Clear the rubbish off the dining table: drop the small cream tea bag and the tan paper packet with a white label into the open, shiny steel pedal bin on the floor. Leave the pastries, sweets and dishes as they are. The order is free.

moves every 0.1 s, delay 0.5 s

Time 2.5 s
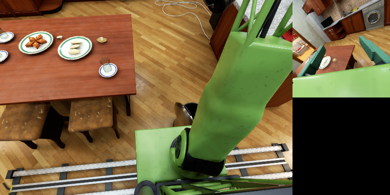C562 R533578449441510580579524556104e558474339

hold
B500500506
B500500519
B500500537
B500500552
B500500561
B500500562
B500500556
B500500544
B500500527
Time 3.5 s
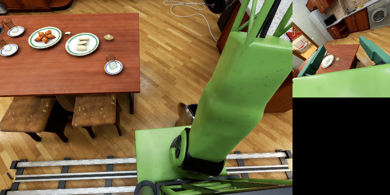C562 R532578449441510580579524556104e559474338

hold
hold
hold
hold
hold
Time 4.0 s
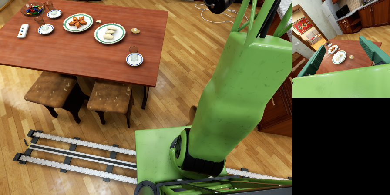C562 R532578449441510580580524556104e559474338

R488508508499498498460
R475516516499495497460
R465524523498493496460
R461525525498492495461
R459527526498492494500
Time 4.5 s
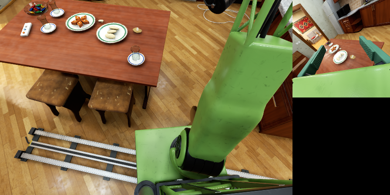C562 R532578449441510580579524556104e558474339

R459528527498492494500
R459526526498493494500
R459526527498493494500
R460527526499493494500
R461527527499493494500
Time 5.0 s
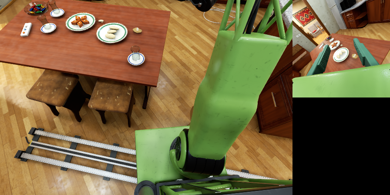C562 R517589459433517573574520564063e553479350

R460527526499493495500
R460527526499493495500
R460527527498493494500
R460526526499494494500
R460526526499494494500
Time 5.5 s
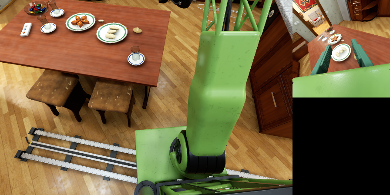C562 R495603473426526562567514573058e543489368

R461527527499494494500
R461527527499494495500
R461527526499494495500
R461527526499494495500
R461526526500495494500
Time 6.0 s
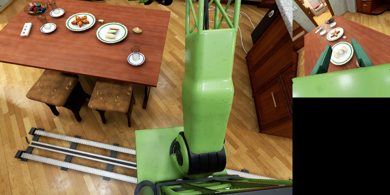C562 R473618488422536552558510581058e531502384

R461528527500495494500
R461527526499495495500
R461528526499495495500
R461528526500495495500
R461528526500495495500
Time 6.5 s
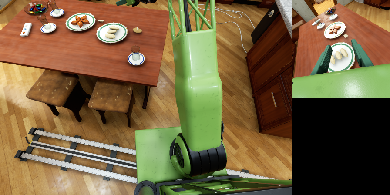C562 R451632502421545541549506587058e519518397

R462529526499495495500
R462530524499495495500
R464531523500496495500
R469527519500496496500
R477521514500497497500
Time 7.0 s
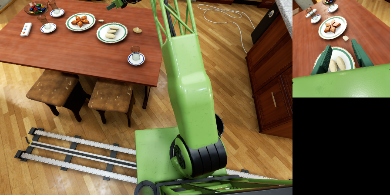C562 R430648517422553533540502592058e505537409

R488512508
hold
hold
hold
R495510501
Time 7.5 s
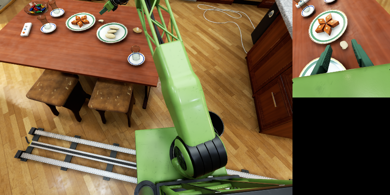C562 R412663528425561525532501595058e492562419

R490521502
R486530503
R486530504
R488526504
R492520502
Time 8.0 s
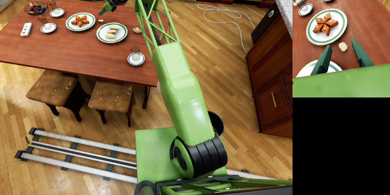C562 R409665530425561525531500595058e490567421

R495511501
R496509501
hold
hold
hold
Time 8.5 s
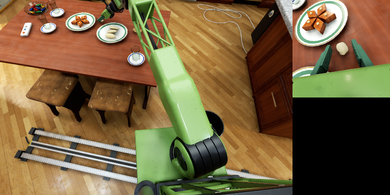C562 R403680531425561524531500595058e485579423

hold
R499502500500500499460
R497503501500500499460
R496503501500500500460
R497503501500500500460
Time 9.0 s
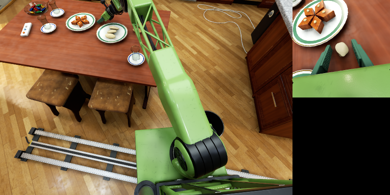C562 R401682532425561525531500595058e484583424

R498501501500500500490
R499499501500500500492
R501492501500498499495
R504484502500496499500
R512475502501496499500
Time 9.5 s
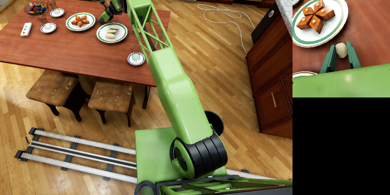C562 R400684532425562525531500595023e483584424

R519469498501497499500
R523467484
R524471470499500500500
R524475461
R524479458499501500500
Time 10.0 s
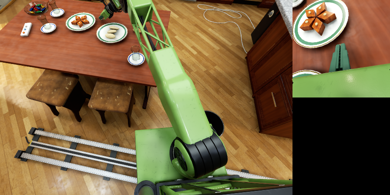C562 R401679533425562522528500596001e484583424

R525483456499501501500
R525485457499501501500
R523489462499501500500
R519492468
R511496481
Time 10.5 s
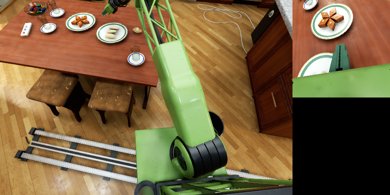C562 R413664520425562522527499596001e491560418

R504500494
hold
R500500500500501500500
R500500500
R500500500500500500500
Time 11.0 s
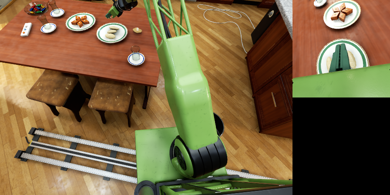C562 R425657500425562523529500596001e498538407

hold
hold
hold
hold
B500500498
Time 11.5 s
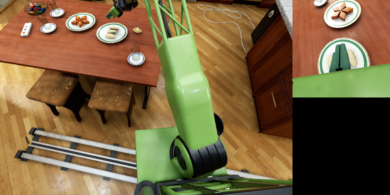C562 R425657499425562524530500595001e498536406

B500501493
B501503484
B502505475
B502507466
B502509458
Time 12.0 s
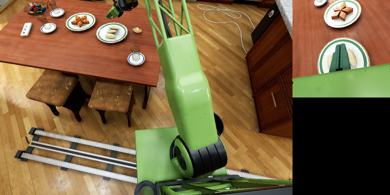C562 R425657499425562523530500596001e498536407

B502511450
B502513443
R500500500 B502514437
B502515432
B501517427
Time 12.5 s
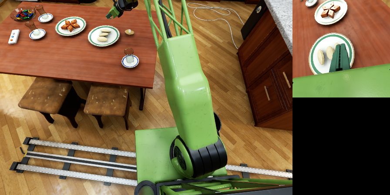C562 R425657499425562523530500595001e497536406

B499518423
B498519420
B498519418
B497520417
B495519417
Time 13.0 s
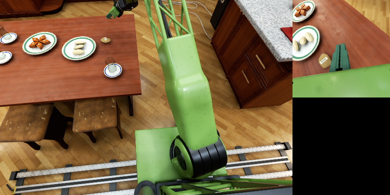C562 R425657499425562523530500596001e495536405

B494519419
B493518421
B492516424
B492514427
B492513432
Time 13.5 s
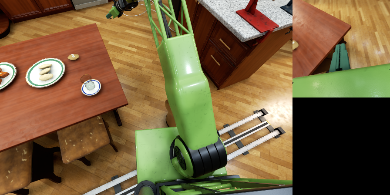C562 R425657499425562523530500596001e495536406

B492512438
B493510445
B494508452
B494506460
B495504468
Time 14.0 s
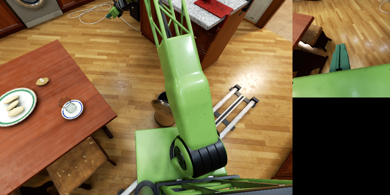C562 R425657499425562523530500596001e495536406

B497503476
B498502485
hold
hold
hold
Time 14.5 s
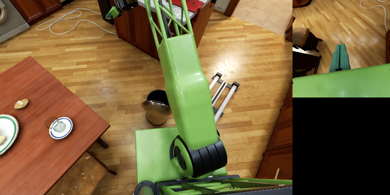C562 R425657499425562523530500596001e497536406

hold
hold
hold
hold
hold
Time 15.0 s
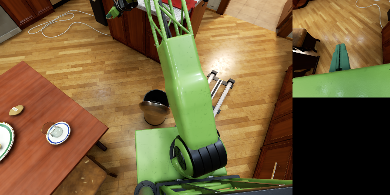C562 R425657499425562523530500596001e499536407

hold
hold
hold
hold
R509509491
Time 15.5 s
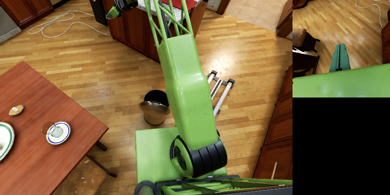C562 R425657499425562523530500596001e498536407

R518519481
R525527474
R527530471500499500500
R530531469
R531532469
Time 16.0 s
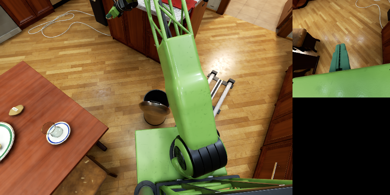C562 R426657499425562523530500596001e499536407

R530532469
R529532469
R530532469
R530532469
R529531469
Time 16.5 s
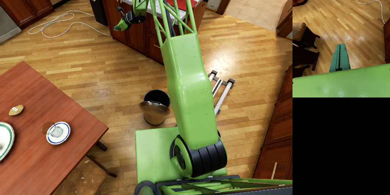C562 R440672484425561523529500596001e504536408

R530531469
R530532469
R530532470
R529532470
R529532469499501500500
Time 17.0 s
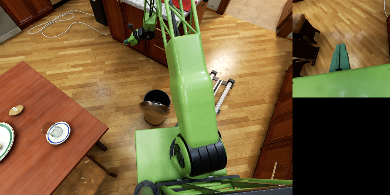C562 R456689467425561523529499596001e511541413

R530532469
R530532470500501500500
R530533470
R529532470500501500500
R529532470500501500500
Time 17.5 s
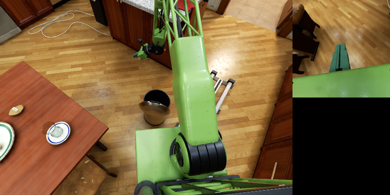C562 R472706451425561523529500596001e521551421

R529533470
R529534470499502500500
R529534470
R529534471500502499500
R527535471500502500500
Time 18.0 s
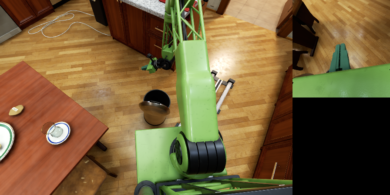C562 R488724434425561525532500595001e534568430

R526536471500503500500
R526537472500503500500
R523539473499503499500
R520541475499503499500
R516539479500503499500
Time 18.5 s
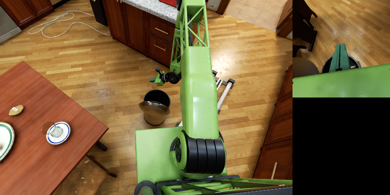C562 R504742418426562528535500594001e551591437

R512536484500503499500
R506530490499502499500
R503523495499502500500
R502512498
hold
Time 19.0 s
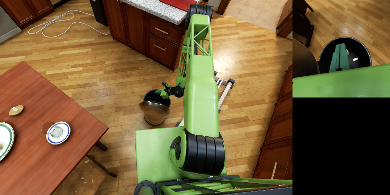C562 R516763404428562531540500592001e569620440

R500499500500500499500
hold
hold
R500500500500500500540
R500500500500500500540
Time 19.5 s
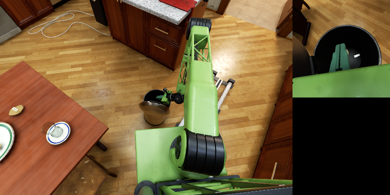C562 R519775400430563533543501590001e575637439

R500500500500500500540
R500500500500500500540
R500500500500500500531
hold
hold
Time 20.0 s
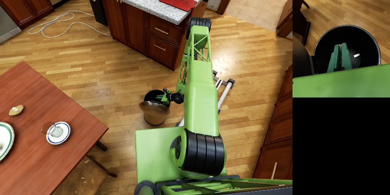C562 R519775400430563533543500590011e574637439

hold
hold
hold
hold
R497485505500499501515
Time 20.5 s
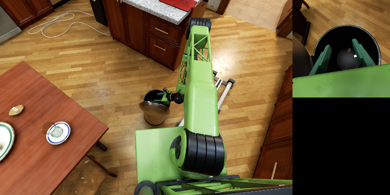C562 R519775400430563533543500590062e574637439

R494469510501498501500
R488458517501497501500
R482457523500497501500
R478457527500496501500
R476460529501496501500
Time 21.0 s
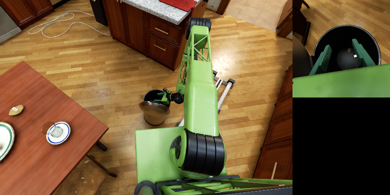C562 R519774400430563533543500590062e574637439

R474463531501497501500
R472464532500498501500
R471465533500498501500
R471465533501498501500
R470467533501498501500
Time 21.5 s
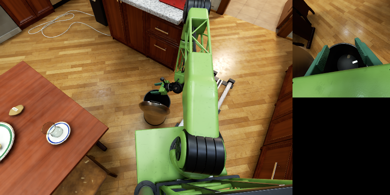C562 R510752411427561530538500593077e563611440

R470467533500498501500
R470467533500498501500
R470467533
R469468534501499501500
R469468534501499501500
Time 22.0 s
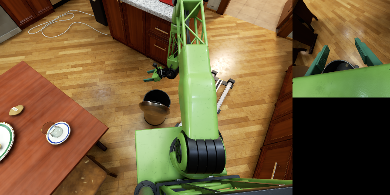C562 R495733429425560527534500594077e544584436

R470468534
R470468534501500501500
R470468534
R469469534500499501500
R469468534
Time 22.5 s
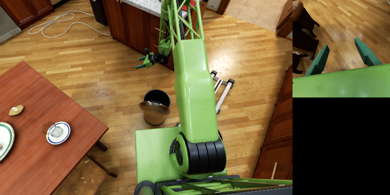C562 R478716447423559525531500595077e529564428

R470469534501500501500
R469468533
R469468534
R469468534500500501500
R470469535
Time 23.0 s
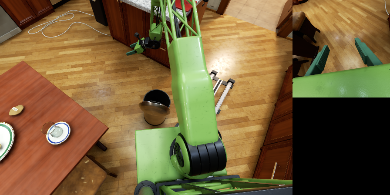C562 R462698466422558524529500596077e518551420

R470469535501501501500
R469468534
R469469534501501501500
R470468534
R469468534
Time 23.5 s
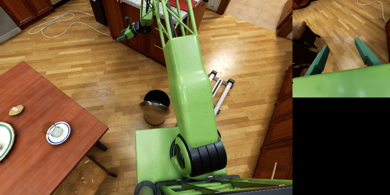C562 R445681484421557524529501596077e509545415

R470469534501501501500
R474473530
R478478524
R487487514500500501500
hold
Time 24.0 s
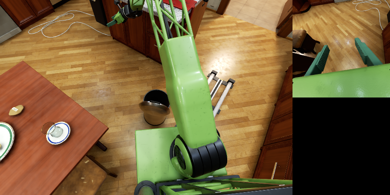C562 R429664502421556525530500595077e502543412

R501500501
hold
hold
B502498504
B505495512
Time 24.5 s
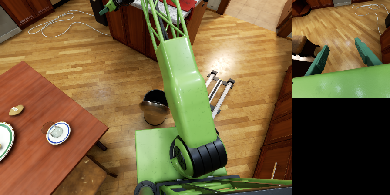C562 R418653515420555525530500595077e496547412

B509492521
B513489529
B517484537
B520480545
B523476552
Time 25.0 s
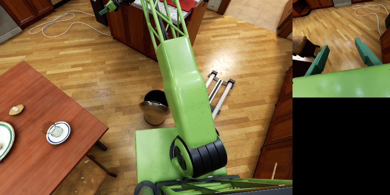C562 R418653515420555525530500595077e497547413

B525472559
B527467564
B528463569
B529459574
B528454578
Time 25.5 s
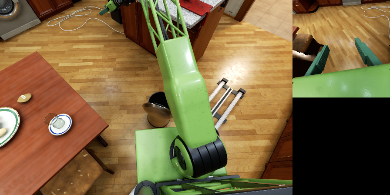C562 R418653515420555525530500595077e499547412

B526450580
B524448582
B520446583
B517445583
B514445582
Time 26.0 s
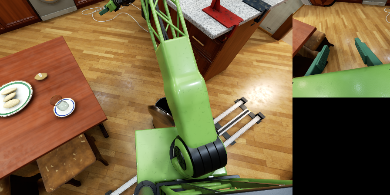C562 R418653515420555525530500595077e499547412

B509445580
B506447578
B503450574
B500454569
B498459564
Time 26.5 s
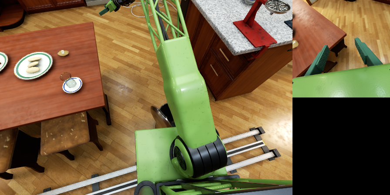C562 R418653515420555525530500595077e498547413

B496463559
B494468552
B494473545
B495479537
B496484529
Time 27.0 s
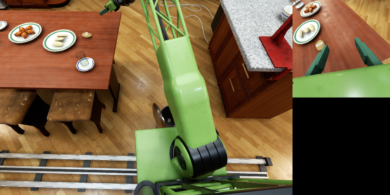C562 R418653515420555525530500595077e498547414

B497488521
B497493513
hold
hold
hold
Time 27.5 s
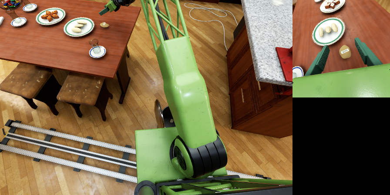C562 R418653515420555525530500595077e497547413

hold
hold
hold
R502511504500499500500
R505524508
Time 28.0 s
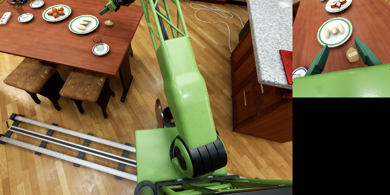C562 R418653515420555525530500595077e497547413

R505535511500498501500
R504535511
R502538511500498501500
R499537509500498501500
R497531507
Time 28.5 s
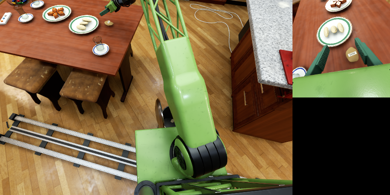C562 R418656516420555525530500596077e497548414

R496523504501499500500
R497514502
R497510501
R498505501
hold
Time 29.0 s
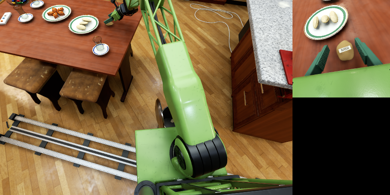C562 R420676521418553522526501597077e497566422

hold
hold
R499500500500500500460
R498501500500500500460
R498501500500500500460
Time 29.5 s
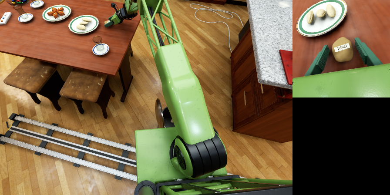C562 R418682522418553522525500597077e496573425

R499499500500500500460
R501492498500500500490
R503485494500501500490
R506479485500502499490
R509479475500502499490
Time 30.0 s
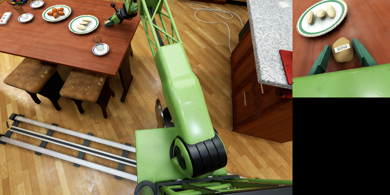C562 R418682522418553522525500597060e495573425

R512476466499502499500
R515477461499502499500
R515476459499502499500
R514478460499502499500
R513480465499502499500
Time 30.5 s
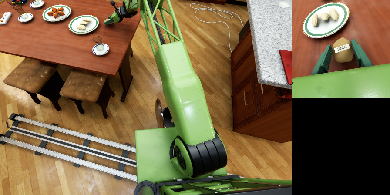C562 R419675518419554523527500596056e496566422

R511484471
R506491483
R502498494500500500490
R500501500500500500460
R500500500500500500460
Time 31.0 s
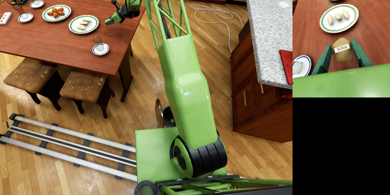C562 R427663498421555527532500595056e499542411

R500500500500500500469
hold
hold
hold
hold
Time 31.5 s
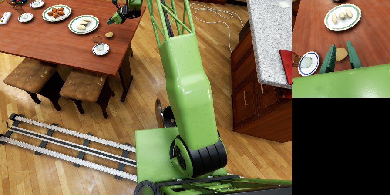C562 R429660491421555528533500594025e501534406

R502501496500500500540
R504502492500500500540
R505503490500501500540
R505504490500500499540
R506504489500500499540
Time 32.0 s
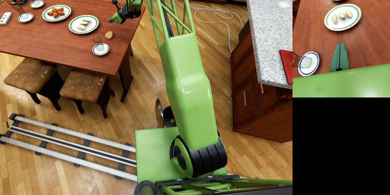C562 R429660491421555528533500594000e501534406

R506503490500500500540
R503502494499500500540
R501501498499500500537
R500500500
hold
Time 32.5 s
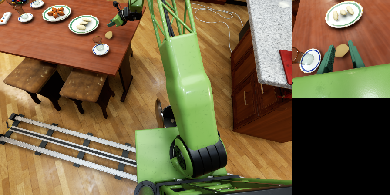C562 R431661487422556528533500594046e501533405

R499501500500499500490
R498504500500494500500
R496507501500489500500
R495511501500486500500
R494512500500484500500
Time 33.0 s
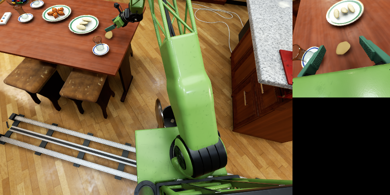C562 R433662485422556528534500594104e502532404

R494514500500482500500
R493517501500482500500
R492519500500483500500
R491522499500483500500
R492522499500487500500
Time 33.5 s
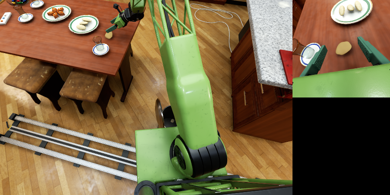C562 R431665485418556514517500599094e502537408

R493520499500491500500
R494514498500495501500
R495511499500498501500
hold
hold
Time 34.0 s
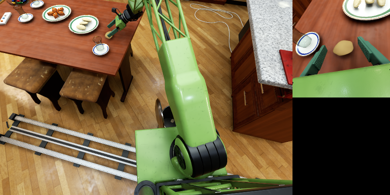C562 R427676485418556488485500599094e501552417

hold
R499502499500500500460
R498502499500500500460
R498502499500500500460
R499500500500500500460
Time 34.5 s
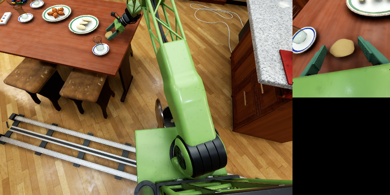C562 R424681484419556482479500598094e498561421

R500500500500500500490
R500499500500500500490
R500495500500500500490
R499490500500501499490
R496482498500502499500
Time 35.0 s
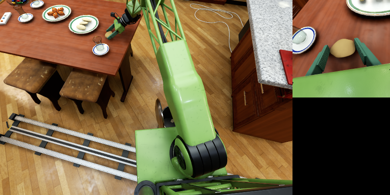C562 R424682484419556482479500598074e498561421

R493475497500503500500
R491467497500504500500
R490464496500504499500
R490466495500503499500
R492473496500503500500
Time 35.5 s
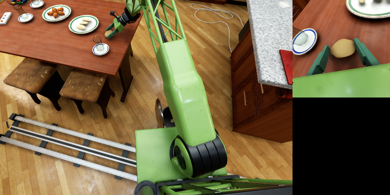C562 R423679484419556483480500598072e498559420

R496485498
hold
hold
hold
hold
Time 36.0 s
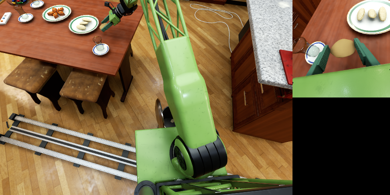C562 R418662482419557488486500599072e496546412

B499496501
B496488502
B493479504
B490470506
B486463508
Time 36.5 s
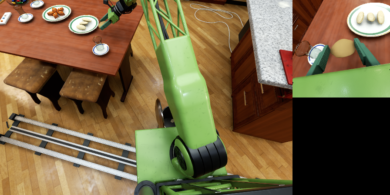C562 R418659481418557489487500599072e496543410

R500499500 B483456509
B482450510
B479445512
B477441513
B475438513
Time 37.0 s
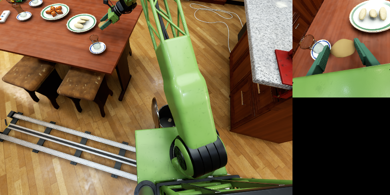C562 R418660481418557489487500599072e494543411

B473436513
B473435514
B472436514
B472438513
B473441513
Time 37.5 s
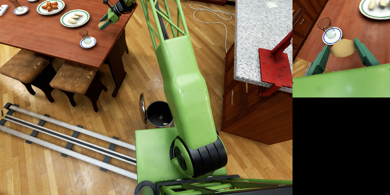C562 R418659481418557489487500599072e493543411

B473445512
B475449511
B478454510
B480461509
B484469507
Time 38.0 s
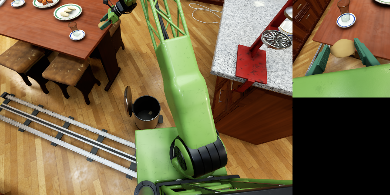C562 R418659482418557489487500599072e493543411

B488476506
B491484504
B495492502
hold
hold
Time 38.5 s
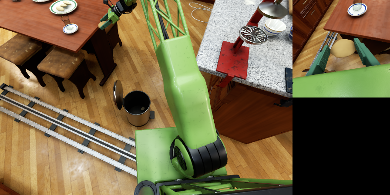C562 R418659482418556489487500599072e495543411

hold
hold
R501502499
R507511491500502500500
R514522482500505500500
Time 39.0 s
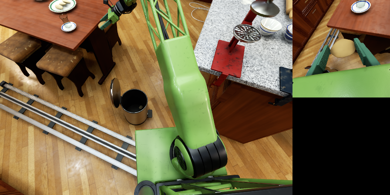C562 R418660481418557489487500599072e496543410

R521530476500507499500
R524535472500508499500
R525537470500509499500
R525537470500509498500
R525537470500508498500
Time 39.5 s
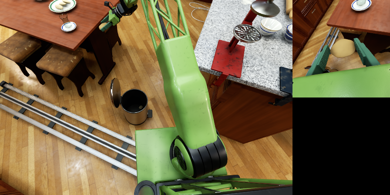C562 R420663479418556491489500599072e496542410

R524538469500508499500
R524538469499508499500
R524538470499509499500
R525537470500509499500
R525538470500508499500
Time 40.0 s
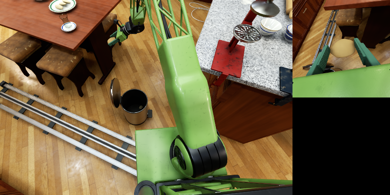C562 R432682464419558505506500600072e499542410

R525538470500508499500
R523539470499509499500
R522538469499509499500
R521539469500508499500
R519540469500508499500
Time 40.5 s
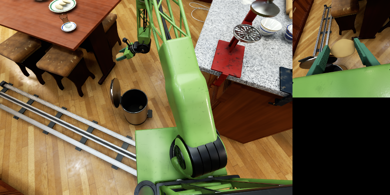C562 R446702447421559518522500598072e501550416

R517541468499508499500
R515541467499507499500
R513542468500507500500
R512543468500507500500
R511544468500507499500
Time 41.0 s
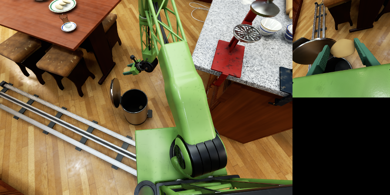C562 R458723430426560529537500593072e502567424

R509545470500506499500
R508545472500506499500
R506543478499506500500
R504539484499506500500
R503532490500505499500
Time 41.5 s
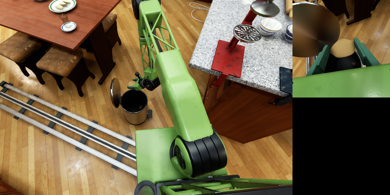C562 R466745413431561539549500587072e497597432

R502523494500503499500
R501512498
R500504500500501500500
R500500500
hold
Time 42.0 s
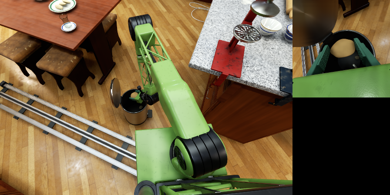C562 R469768401436562545558501581072e490630434

R500500500500500500532
hold
hold
hold
hold
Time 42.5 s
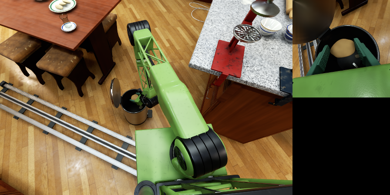C562 R469773400438563547560500580072e487638433

hold
hold
hold
R500486500
R500472500
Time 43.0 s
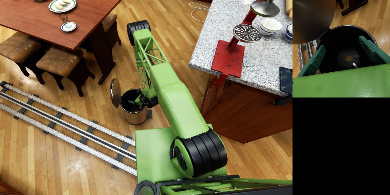C562 R469773400438563547560500580104e487638433

R500462500
R500459500
R500454500
R500455500
R500462500
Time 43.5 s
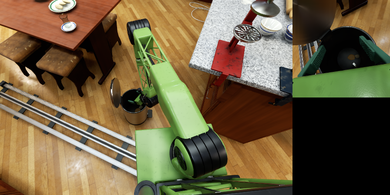C562 R469769400438563547560500580104e487636433

R500472500
R499484500
hold
hold
hold
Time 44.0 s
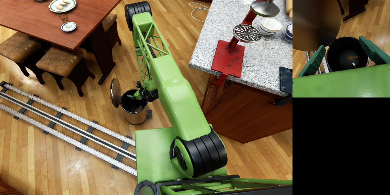C562 R469746400438563547560500580104e488613432

hold
hold
hold
hold
hold
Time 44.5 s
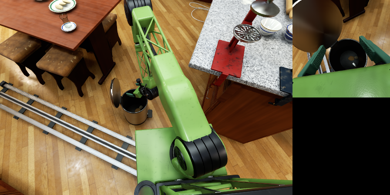C562 R469740400438563547560500580104e488604431

hold
hold
hold
hold
hold
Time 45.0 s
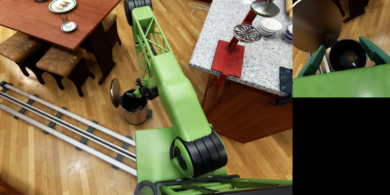C562 R469740400438563547560500580104e488604431

hold
hold
hold
hold
hold
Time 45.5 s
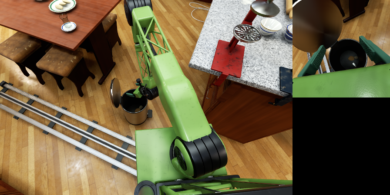C562 R469740400438563547560500580104e488604431

hold
hold
hold
hold
hold
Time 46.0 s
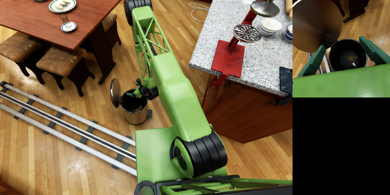C562 R469740400438563547560500580104e488604431

done
